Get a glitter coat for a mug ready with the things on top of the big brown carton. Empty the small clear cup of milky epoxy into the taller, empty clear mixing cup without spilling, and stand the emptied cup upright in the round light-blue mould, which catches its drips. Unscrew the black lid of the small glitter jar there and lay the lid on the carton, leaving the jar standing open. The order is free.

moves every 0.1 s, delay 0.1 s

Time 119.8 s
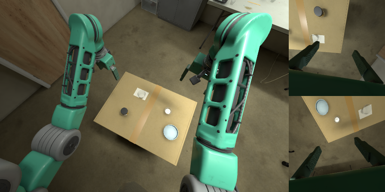C569 R554612307500600500418500558104e533575219 L453629334500600500418500558104e429601250

hold
B501504500
B503513500
B505526500
B508539500
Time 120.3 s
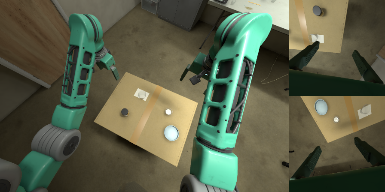C569 R554610303500600500419500559104e531573214 L453627332500600500419500559104e428600247

B510550500
B511557499
B512560499
B512560499
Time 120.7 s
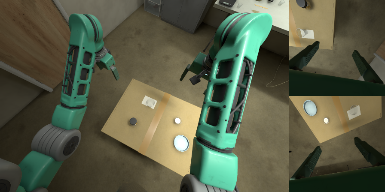C568 R551608308500600500418500557104e533572218 L450626335500600500418500557104e428598248

B512558500
B511552500
B509543500
B506533499
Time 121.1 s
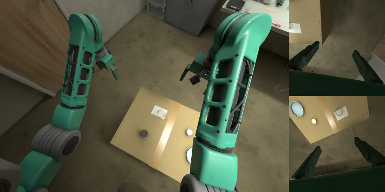C568 R556610309500600500417500556104e537574219 L454628335500600500418500557104e433600249

B504520500
hold
hold
hold
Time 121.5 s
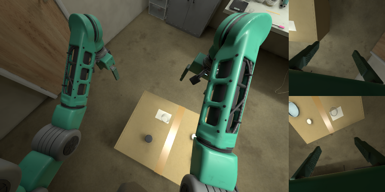C570 R552610302500600500418500558104e531574214 L451628329500600500418500558104e426600246

hold
hold
hold
R500500500500489500500e500503501 L500500500500511500500
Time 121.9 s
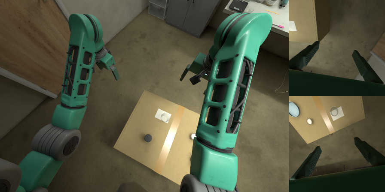C570 R552610302500600500418500558104e531574214 L451628329500600500418500558104e426600246

R500500500500476500500e500506503 L500500500500524500500
R500500500500462500500 L500500500500539500500
R500500500500453500500e500500500 L500500500500549500500e500499501
R500500500500448500500e500502500 L500500500500554500500e500500502
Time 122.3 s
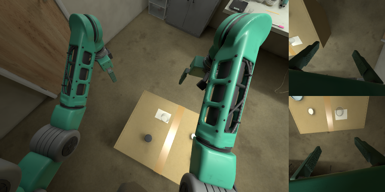C570 R552610302500600500402500519104e531575214 L451628329500600500450500587104e426599245

R500500500500447500500 L500500500500554500500
R500500500500446500500e500498500 L500500500500555500500e500500500
R500500500500447500500e500501500 L500500500500554500500e501500500
R500500500500446500500e500502500 L500500500500555500500e501500500
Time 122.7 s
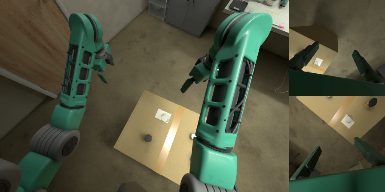C570 R552610302500600500417500445104e531575214 L451628330500600500528500596104e426599245

R500500500500446500500 L500500500500555500500
R500500500500446500500e500500500 L500500500500555500500e501500500
R500500500500449500500e500503501 L500500500500555500500e500500501
R500500500500457500500 L500500500500556500500
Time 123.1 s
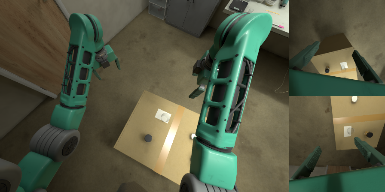C570 R552610302500600500481500402104e531574214 L451628330500600500589500546104e426599245

R500500499500469499469e499501499 L500500500500555500500e501500500
R498503496501483498500 L500500500500555500500
R494508491501494497500 L500500500500555500500
R488514483501498494500 L500500499500555500500
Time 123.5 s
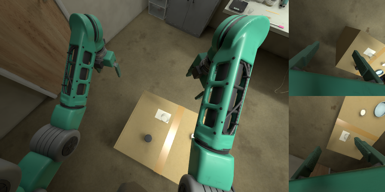C570 R551611301502600501520500402103e530576214 L451628330500600500594500466104e426599245

R484520477502498491500 L500500500500554500500
R480524472502497489500e481537466 L499500499500552500500
R480525470502497488500e482541464 L500500500500550500500e500502500
R478526468503497488500e482539460 L500500500500550500500
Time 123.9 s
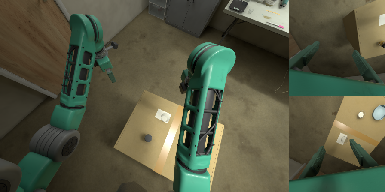C570 R544620291515599504524501403073e524588202 L451628329500600500543500410104e426599245

R476528465503497487500 L500500500500552500500e500502500
R476527465503496487500 L500499500500545500500
R476529465503496487500 L500501500500536500460
R476528465503497486500 L502501496500523500460
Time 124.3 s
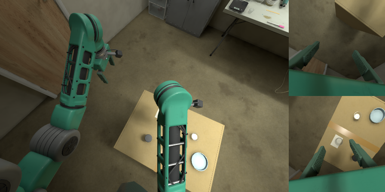C570 R534631277533594511529501404073e517603183 L451627330500600500475500403104e426599245

R475529465504497486500 L505503491500511500460
R475528465504496487500 L512507482500508500500
R475527465504496487500 L519510473500510500500
R475527465504496487500 L523513464500513500462
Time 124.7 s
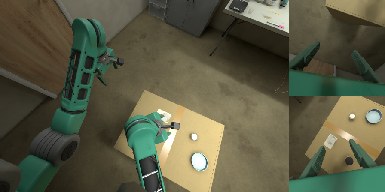C570 R524642262550584519535501406073e516612163 L455629324500600500456500410097e426600242

R476527466505497487500 L526514459500515499500
R475528465505497487500 L529516455500516499500
R474527465505496487500 L529517454499516500500
R474526466505496488500 L528516456499516500500
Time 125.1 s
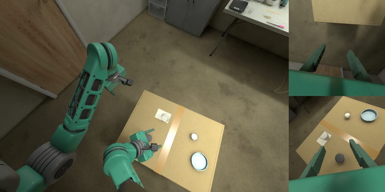C570 R513654247564571528540501408073e522615150 L466636306500600501437501422063e423605230

R475526467505496488500 L528516457500517500500
R475527470506496487500 L529517455500517500500
R475526476506497488500 L529516455499516500500
R477526489506497488500 L529516456499516499500
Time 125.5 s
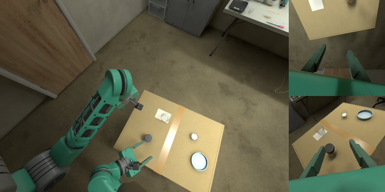C570 R502665233574555539546501411073e528616150 L478643287499600501420500440063e417609223

R479525503506497488500 L529516457499516499500
R482525514505497489500 L529516456499516500500
R485521521505497491500 L529515456500516500500
R490516519504497493500 L529516456500517499500
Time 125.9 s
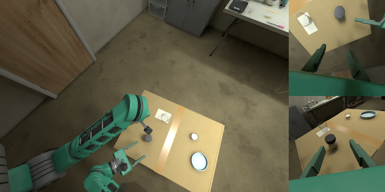C570 R493675235581537546549500413073e520621157 L491649268499600501408499461063e413613222

R493510512502498496500 L528517458499516499500
R497505506 L524520464499516499500
R499502503500499500500 L519524472499516499500
L512527483499515500500
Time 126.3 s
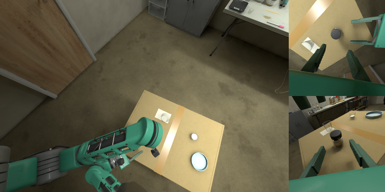C570 R491679240582531549551500414073e513623162 L501657251500600501401500485063e413616225

L507528492499514500500
L503522497500511499500
L501515499500507499500
L500508500
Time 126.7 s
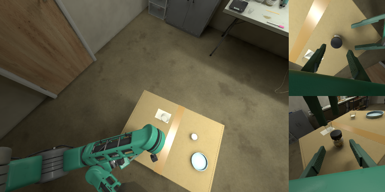C570 R491679240581531549552500414073e513623162 L503668247500600500400500503063e413619225

hold
hold
R503502501 L500502501500501500500
R506506503 L501505501500502500500
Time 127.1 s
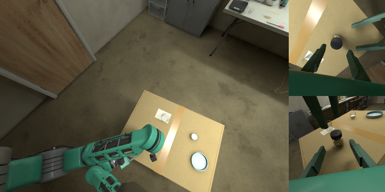C570 R491679240581531549552500414073e513623162 L504669248500600500400500505063e413620225

R512511507 L501510500500504500500
R516515510 L501513500500505500500
R519517512500500499500 L501517500500506500500
R520516512 L501518501500507500500
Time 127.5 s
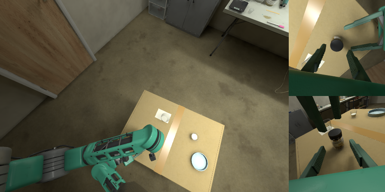C570 R496685243582531549551500414073e514625161 L504674248500600500401500511063e413620225

R520512512 L500518501500506500500
R519507511500500501462 L500515500500504500500
R516503509 L500511500500502500500
R513502507 L500509500500501500469
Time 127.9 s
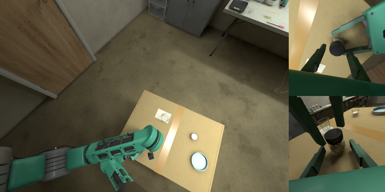C570 R505689248582531549551500414073e515626161 L504681248500600500402500519063e413622225

R509501505e502498499 L500506500
R506500503e501498500 L500503500
Re501499500 L500501500
hold
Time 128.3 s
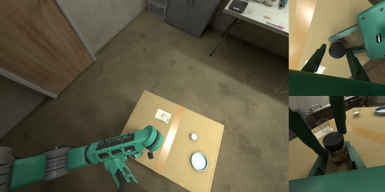C570 R508690250582531549551500414047e516627160 L504684248500600500402500519060e412622225

hold
hold
hold
hold
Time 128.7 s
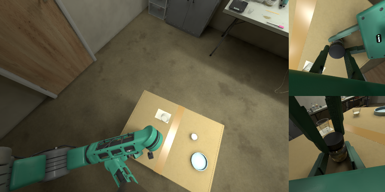C570 R508690250582531549551500414047e516627160 L504684248500600500402500519045e412623225

hold
L500500500500490500500
L500500500500477500500
L501500499500461500500
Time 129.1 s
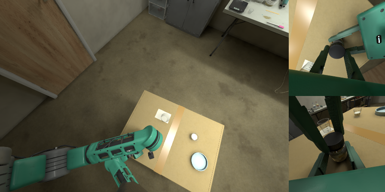C570 R508690250580531551554500416046e517627159 L504684248500600500401500512044e412623225

L501500500500449500500
L501500500500444499500
R500500500 L501500500500445499500
L501500501500446500500
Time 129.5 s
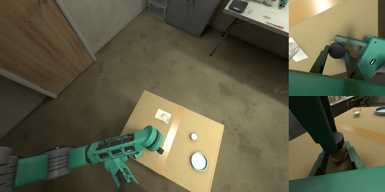C570 R508690250581531549552500414046e517627159 L504684248500600500417500445044e412624225

L501500501500447500500
L501500501501447500500
R499500500500500499500 L501500501501447500500
L501501501501447499500
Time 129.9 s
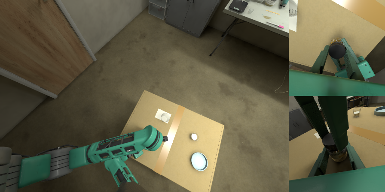C570 R509690250581531549551500414046e516627160 L504684248499600500480500402044e413626225

L501501501501447500500
L501501501500447500500
L501501501501448500500
L501501502501447500500
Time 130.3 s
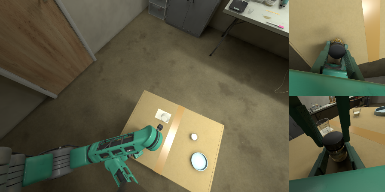C570 R509690250581531549552500414046e516627160 L504683248500600499555499416044e413628225

L501501502501447500500
L501501502501447500500
L500501502501447500500
L500502502501447500500
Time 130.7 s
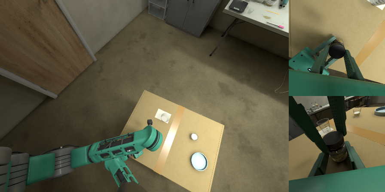C570 R508690251581531549552500414046e516627160 L504683247500600499598500478044e413629225

L500502502501446500500
L500502502501448500500
L500502502500447500500
L499502502500447500500
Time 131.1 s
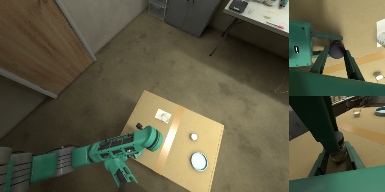C570 R508690251581531549552500414046e516627160 L504683248500600500584500554044e413631225

L499502502501448501500
L499502501501448501500
L499502501500447500500
L499503501500447500500
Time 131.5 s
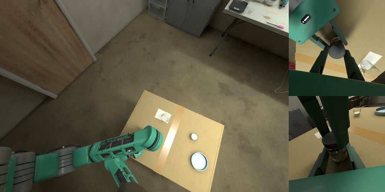C570 R508690251581531549552500414046e516627160 L504683248500600500523500597044e413632225

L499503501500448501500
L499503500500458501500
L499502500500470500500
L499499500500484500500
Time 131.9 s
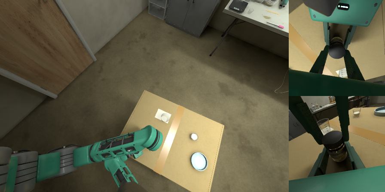C570 R508690250582531549552500414046e516627160 L504683248500600500457500590044e413633225

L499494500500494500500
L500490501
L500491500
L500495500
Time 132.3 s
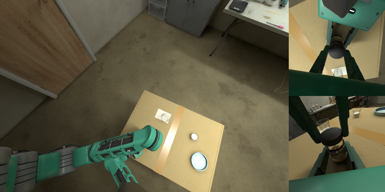C570 R508690250582531549551500414046e516627160 L504680248500600500448500586045e413633225

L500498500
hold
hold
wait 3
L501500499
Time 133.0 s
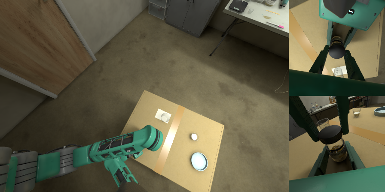C570 R508690250582531549551500414046e516627160 L504679248500600500449500586045e414633225

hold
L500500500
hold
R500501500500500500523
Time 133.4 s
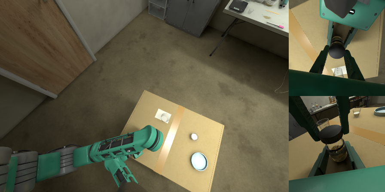C570 R508690250582531549551500414046e516627160 L504679248500600500449500586044e414633225

L499498502500499500500
L497496505500498500500
R500500500 L491494512500496500500
L485495519500494501500
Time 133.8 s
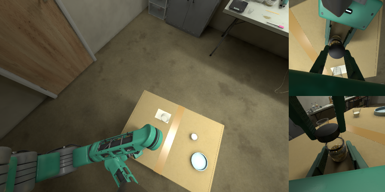C570 R508690250582531549551500414057e516627160 L503678249500600500447500585044e414633225

L480500527500492501500
R499500500 L478506532500491500500
R497500498 L477514532501490500500
R492499496 L479522529501490500500
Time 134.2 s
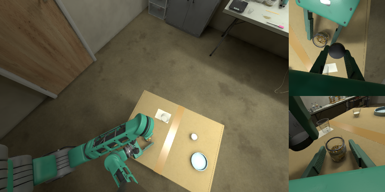C570 R508690250582531549551500414069e516627160 L495679261500600499437501578044e411632223

R486496491 L482527527501491500500
R480492488 L484529524500492500500
R477485486 L487526518500493500500
R479479485 L490522513501494500500
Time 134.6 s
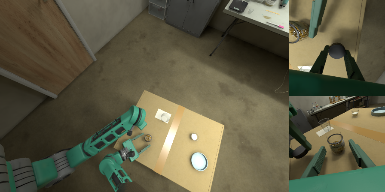C570 R501687246582531549552500414069e515626161 L487691272500600499427501569044e409633219

R490474487 L494516508
R507473490500501501500 L498511504500499500514
R527476493499502501500 L500506502
R541482497 L501503500
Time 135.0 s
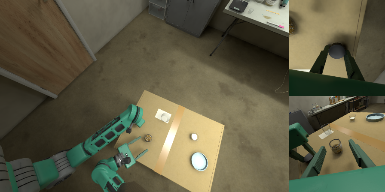C570 R500676241581532549551500414069e518624158 L485697275500600499424500566044e409633218

R546486499500502500500e524490476 Le499501500
R542488499500502501500
R530492499
R519495500
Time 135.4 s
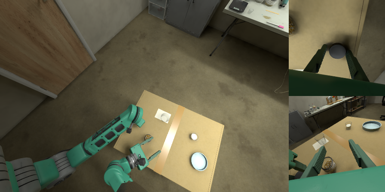C570 R518671240582534546549500413069e528620148 L485697275500600500424500566058e409634219

R509498500
R503499500
hold
hold
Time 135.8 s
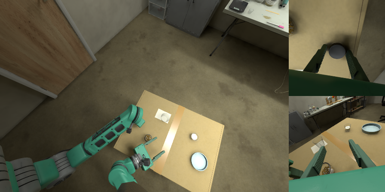C570 R521670240582533546549500413069e530619145 L485697275500600500425500566058e409634218

hold
hold
R501500500
hold
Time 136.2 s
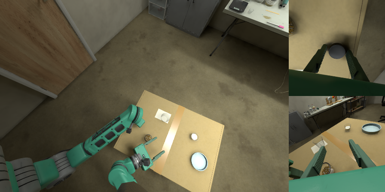C570 R521670240582533546549500413069e530619145 L485697275500600500425500566058e409634218

hold
hold
hold
hold
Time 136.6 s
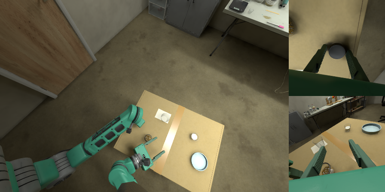C570 R521670240582533546549500413069e530619145 L485697275500600500425500566058e409634218

R506498500 L500498500
R514496499 L501493500
R526494499499501501500e507501482 L501483500
R536491500e507505474 L500474501501500500500e500496500
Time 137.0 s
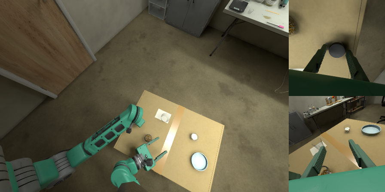C570 R525669240582534546549500413069e531618143 L485695275500600500424500566058e409634218

R545489499e504504466 L500464502e502493501
R550487499e497502464 L501457505e506492504
R551490500500501501500e488503468 L501459513
R549493501e480504474 L502459522
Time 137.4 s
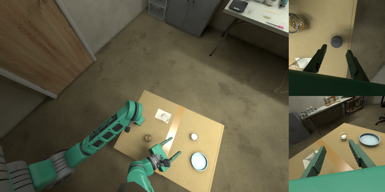C570 R545664240582535545548500412069e532620130 L485680277500600501425500566058e410632219

R543503503500501500500e477505485 L502463533
R535513505500501500500e477507496 L503468539
R529524509500501501500 L503470544
R523531510 L503472544
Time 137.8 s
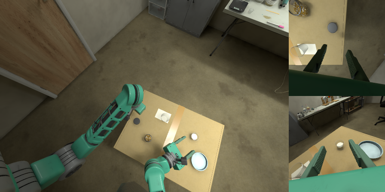C570 R562667242582536543547500411069e523622122 L486664291500600500425500566058e420630226

R519533509 L503474541500499500500
R515529508499500501500e494506508 L502477535e518482524
R511521506 L501484525
R507513504 L501490515
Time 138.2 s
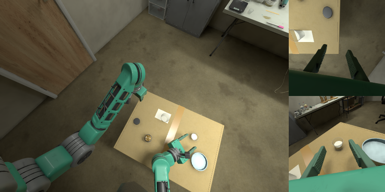C569 R572675245582538542546500411069e518622128 L489650307500600500424500565058e431620239

R503507501 L500497506
R501502500 L500498502
hold
hold
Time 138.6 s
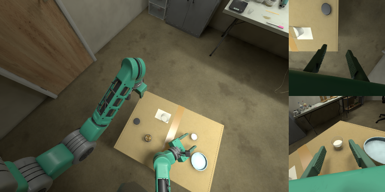C569 R573679246582538542546500411069e517623130 L489649310500600500424500565058e433618241

R501502501
R503505502500501500500
R507509504
R510511506
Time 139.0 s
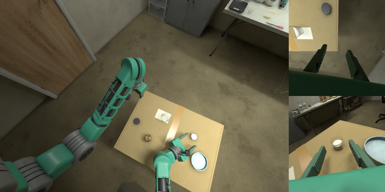C569 R574680246583538541545500411069e517623131 L489649310500600500424500565058e433618241

R512514507
R514514508
R514512508
R514508507501500500468
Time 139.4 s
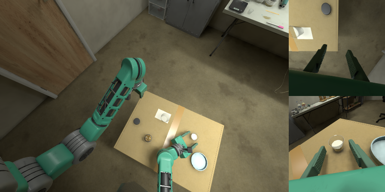C569 R580686249583538541545500411069e515626136 L489649310500600500424500565058e433618241

R512504505
R510502504
R506502503
R503501502
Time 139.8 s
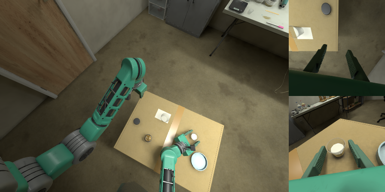C569 R585688252583537542545501411063e514627140 L489649310500600500424500565058e433618241

hold
hold
hold
R500498500
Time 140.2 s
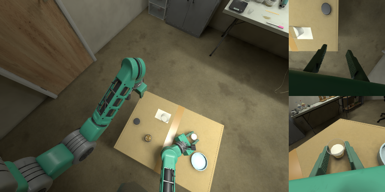C569 R585688252583537542545501411043e514627140 L489649310500600500424500565058e433618241

R500495500
R498490501
R494486502
R488481503
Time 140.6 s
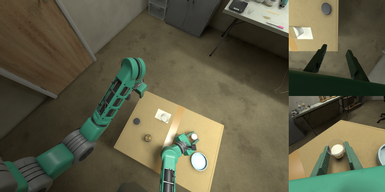C569 R584685252583537542545501411041e514627140 L489649310500600500424500565058e433618241

R482476505
R475474507
R469473509
R464477510
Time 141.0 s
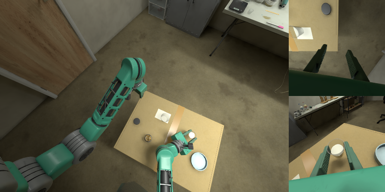C569 R575675255583537542545501411041e516625137 L489649310500600500424500565058e433618241

R461482512500501500500
R458489513
R456494513
R454498513
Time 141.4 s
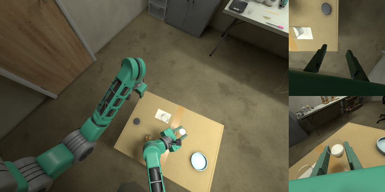C569 R558668260583537541544501410041e521626141 L489649310500600500424500565058e433618241

R454499513
R453500514
R453500513
R454500513
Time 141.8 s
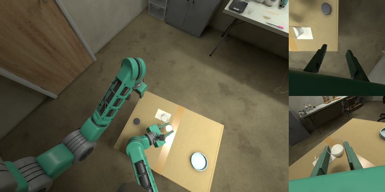C569 R539667265583537541544501410041e521627151 L489649310500600500424500565058e433618241

R457500513
R463501511500501500500
R471501508
R480500506
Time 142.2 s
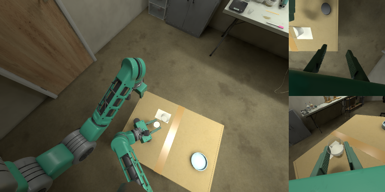C569 R521667270584537540543500410041e516627163 L489649310500600500424500565058e433618241

R488500504
R495500501
hold
R500500500
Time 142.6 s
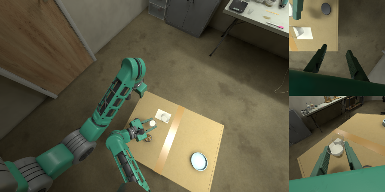C569 R517667271584537540543501410041e513627167 L489649310500600500424500565058e433618241

hold
R500500501499500501500
R503501501499500502500
R507502503498500504500
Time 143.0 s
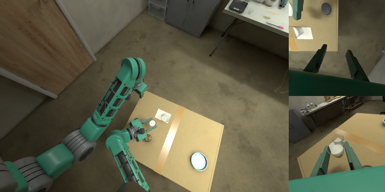C569 R517667271583538540543500410041e513627167 L489649310500600500424500565058e433618241

R512503505496500507500
R516504508494499511500
R520506510493500514500
R521507510492500516500
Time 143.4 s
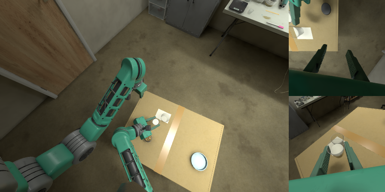C569 R523669274578551537544500410041e515627166 L489649310500600500424500565058e433618241

R517506509492500517500
R513505506492499517500
R507504504492500517500
R503505501491500517500
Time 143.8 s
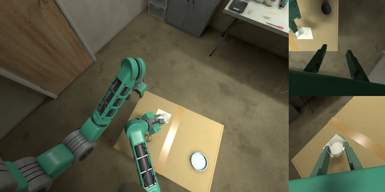C569 R529672277562572530544500410041e516626167 L489649310500600500424500565058e433618241

R500503501492500517500
R499504499492500517500
R499503499492500517500
R499503500492500515500
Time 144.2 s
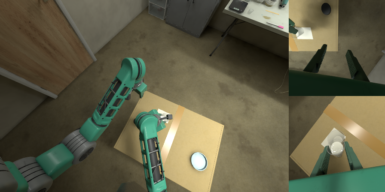C569 R529674277542589520544500410041e516625170 L489649310500600500424500565058e433618241

R499503500492500515500
R499502499492500515500
R499501499493500515500
R498501499493501514500
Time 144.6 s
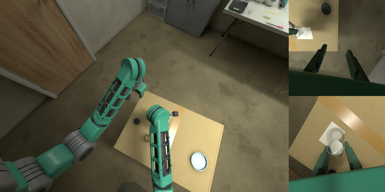C569 R529674277521597510544500410041e518623176 L489649310500600500424500565058e433618241

R499501499493500514500
R500500500493500514500
R500500500493500513500
R499500500494500513500
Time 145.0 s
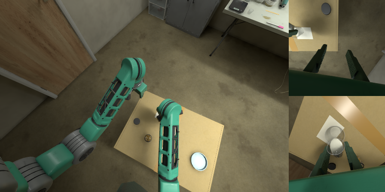C569 R529675277500600500544500410041e520621182 L489649310500600500424500565058e433618241

R499500500494500513500
R500499499493500513500
R500498500493500514500
R499499500493500514500
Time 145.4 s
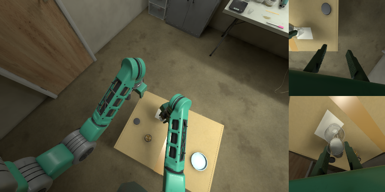C569 R528675277481598490544500410041e523619189 L489649310500600500424500565058e433618241

R500498500493500514500
R500497500493500515500
R501497500493500515500
R501497500492500515500
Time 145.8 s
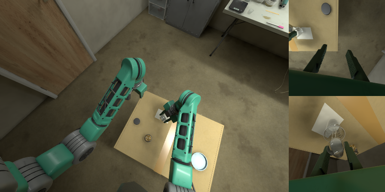C569 R528674277460590481544500410041e528615197 L489649310500600500424500565058e433618241

R500497500492501515500
R501496501493501514500
R501497500494500513500
R501498500495500511500
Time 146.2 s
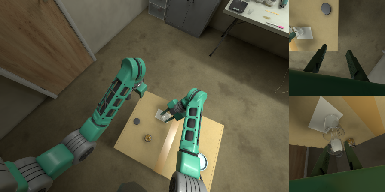C569 R529672277442576472544500410041e534609206 L489649310500600500424500565058e433618241

R501498501496500508500
R500499500497500505500
R500499500
hold
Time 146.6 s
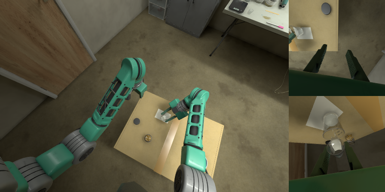C569 R529672277434568468544500410041e538604212 L489649310500600500424500565058e433618241

hold
hold
hold
hold
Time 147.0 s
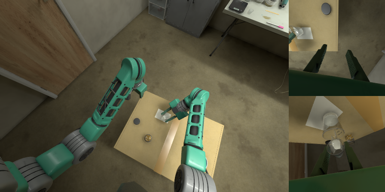C569 R529672277434568468544500410041e538604212 L489649310500600500424500565058e433618241

hold
hold
hold
hold
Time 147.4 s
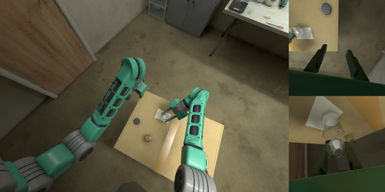C569 R529672277434568468544500410041e538604212 L489649310500600500424500565058e433618241

hold
hold
hold
hold
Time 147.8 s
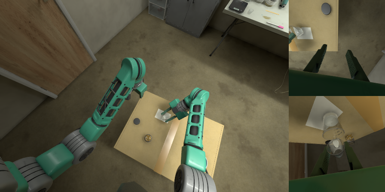C569 R529672277434568468544499410041e538604212 L489649310500600500424500565058e433618241

hold
hold
hold
hold
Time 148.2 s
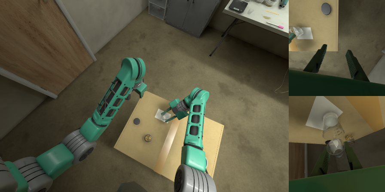C569 R529672277434568468544499410041e538604212 L489649310500600500424500565058e433618241

hold
hold
hold
hold
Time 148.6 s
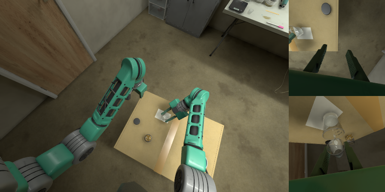C569 R529672277434568468544499410041e538604212 L489649310500600500424500565058e433618241

hold
hold
hold
hold
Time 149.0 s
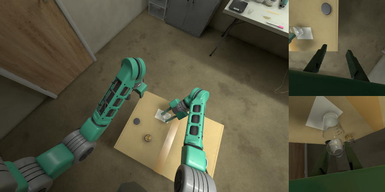C569 R529672277434568468544500410041e538604212 L489649310500600500424500565058e433618241

hold
hold
hold
hold
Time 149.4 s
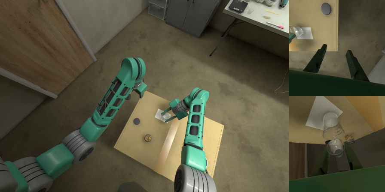C569 R529672277434568468544499410041e538604212 L489649310500600500424500565058e433618241

hold
hold
hold
hold
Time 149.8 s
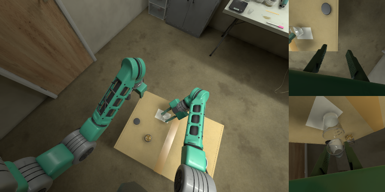C569 R529672277434568468544500410041e538604212 L489649310500600500424500565058e433618241

hold
hold
hold
hold
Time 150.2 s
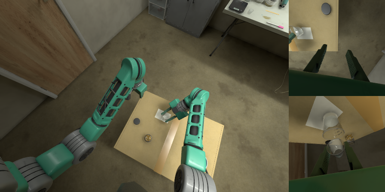C569 R529672277434568468544500410041e538604212 L489649310500600500424500565058e433618241

hold
hold
hold
hold
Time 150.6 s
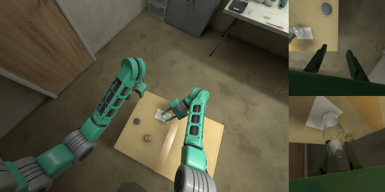C569 R529672277434568468544499410041e538604212 L489649310500600500424500565058e433618241

hold
hold
hold
hold
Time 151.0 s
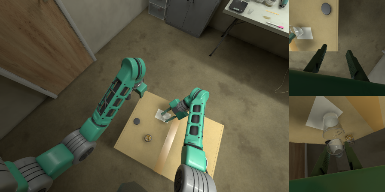C569 R529672277434568468544499410041e538604212 L489649310500600500424500565058e433618241

hold
hold
hold
hold
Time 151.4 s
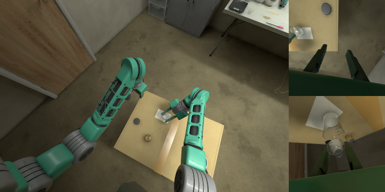C569 R529672277434568468544499410041e538604212 L489649310500600500424500565058e433618241

hold
R500500500501500498500
R500501500503500496500
R499503499504500492500
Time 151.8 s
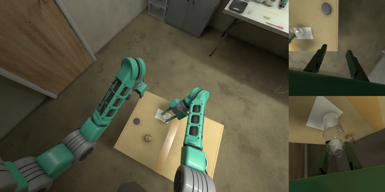C569 R529672277436570469544500410041e538604211 L489649310500600500424500565058e433618241

R499504499506500488500
R499503500508499485500
R499502499509499483500
R499503499508500483500
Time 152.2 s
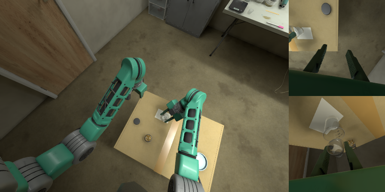C569 R529673277450583476544500410041e533610204 L489649310500600500424500565058e433618241

R499503500508500483500
R500502501509500483500
R500501500509500482500
R500501499509500482500
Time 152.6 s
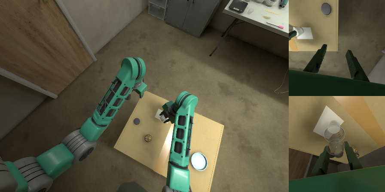C569 R528674277473596488544501410041e526616193 L489649310500600500424500565058e433618241

R500500500509500482500
R501499501508500483500
R501498501508500483500
R501497501509500482500
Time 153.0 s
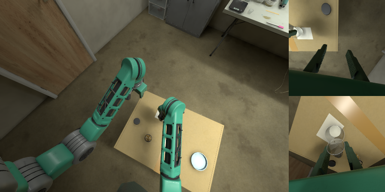C569 R529674277499600500544500410041e521620184 L489649310500600500424500565058e433618241

R501496500509500482500
R503495498508501482500
R507495495508502483500
R514496486507504483500
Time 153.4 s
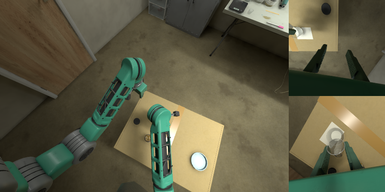C569 R530672277526596512543500410041e518623176 L489649310500600500424500565058e433618241

R522498476506506484500
R531501467505508484500
R537503460504511484500
R539503456504512484500
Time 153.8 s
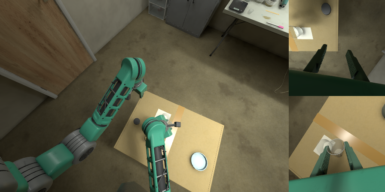C569 R540671265548586516534499406041e518625163 L489649310500600500424500565058e433618241

R540503455504512484500
R540503455503512484500
R539503455503512484500
R539502455503513484500
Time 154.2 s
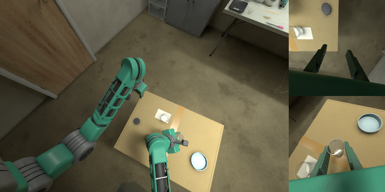C569 R557672246569572511517498401041e519625147 L489649310500600500424500565058e433618241

R537503456502513484500
R535503457501512484500
R532503459500512484500
R528503463499511485500
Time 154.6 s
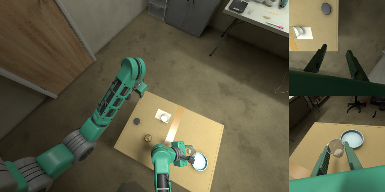C569 R572673228584554499499500400041e518624136 L489649310500600500424500565058e433618241

R524503469499510487500
R518503477500508491500
R511502486500505494500
R505501494
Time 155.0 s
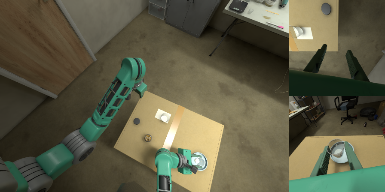C569 R581674216591539487486500401041e516624133 L489649310500600500424500565058e433618241

R501500498
hold
hold
hold
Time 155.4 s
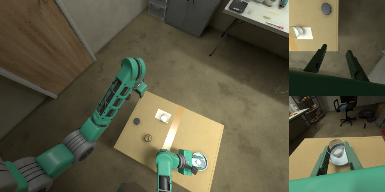C569 R582674215592538487485500401041e516624133 L489649310500600500424500565058e433618241

hold
hold
hold
hold
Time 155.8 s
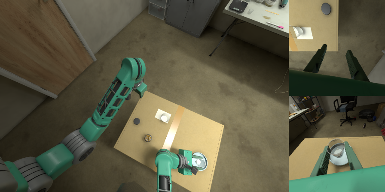C569 R582674215592538487485500401041e516624133 L489649310500600500424500565058e433618241

hold
hold
hold
R502502500
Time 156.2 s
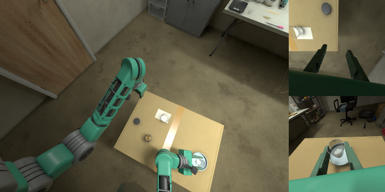C569 R582674215592538487485500401041e516624133 L489649310500600500424500565058e433618241

R505505499
R508509499500501500500
R510512498
R511515498
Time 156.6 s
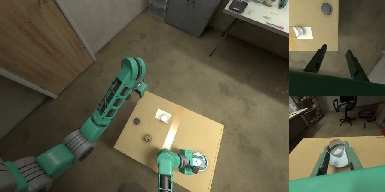C569 R584677214592538486484500401041e515624134 L489649310500600500424500565058e433618241

R510517498
R508517499
R505514500
R502511499
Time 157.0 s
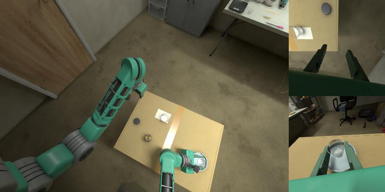C569 R588684214592538485484500401041e514625136 L489649310500600500424500565058e433618241

R500508500500500500517
R500505500
R500503500
R500502500
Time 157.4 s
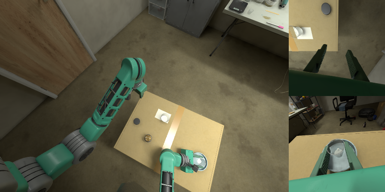C569 R589687214592538485484500401043e514626137 L489649310500600500424500565058e433618241

R500501500
hold
hold
hold
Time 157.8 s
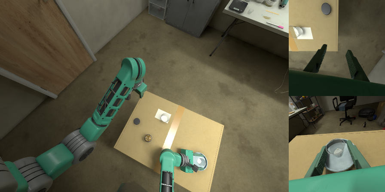C569 R589687214592538486484500401058e514626137 L489649310500600500424500565058e433618241

hold
R498498500
R495495501
R491490502
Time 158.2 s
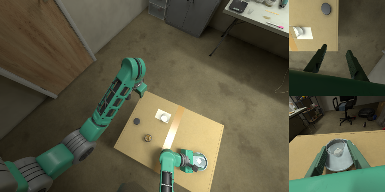C569 R588687214592538486484500401058e514626137 L489649310500600500424500565058e433618241

R488485502
R484476502
R482470502
R483467503
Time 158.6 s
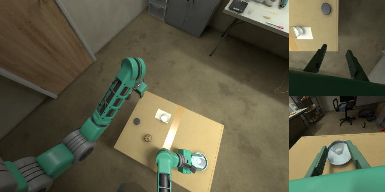C569 R582678215591538486485500401058e516625135 L489649310500600500424500565058e433618241

R486469503
R491476502
R495485501
R498493500
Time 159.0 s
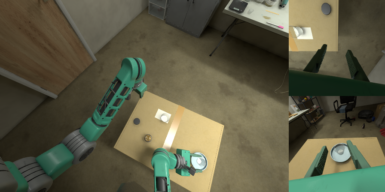C569 R577667216591538486485500401058e518623132 L489649310500600500424500565058e433618241

R499497500
hold
hold
hold
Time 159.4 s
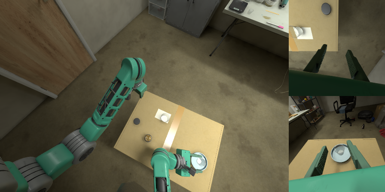C569 R576666216591538486484500401058e518623132 L489649310500600500424500565058e433618241

hold
hold
hold
hold
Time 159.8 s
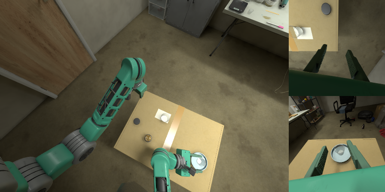C569 R576666216592538486484500401058e518623132 L489649310500600500424500565058e433618241

hold
hold
hold
hold
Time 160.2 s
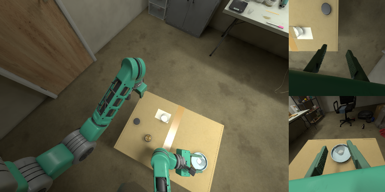C569 R576666216592538486484500401058e518623132 L489649310500600500424500565058e433618241

hold
hold
hold
hold
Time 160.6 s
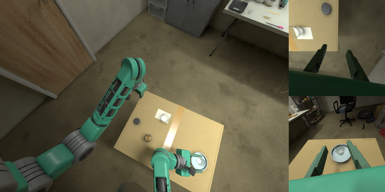C569 R576666216592538486484500401058e518623132 L489649310500600500424500565058e433618241

done
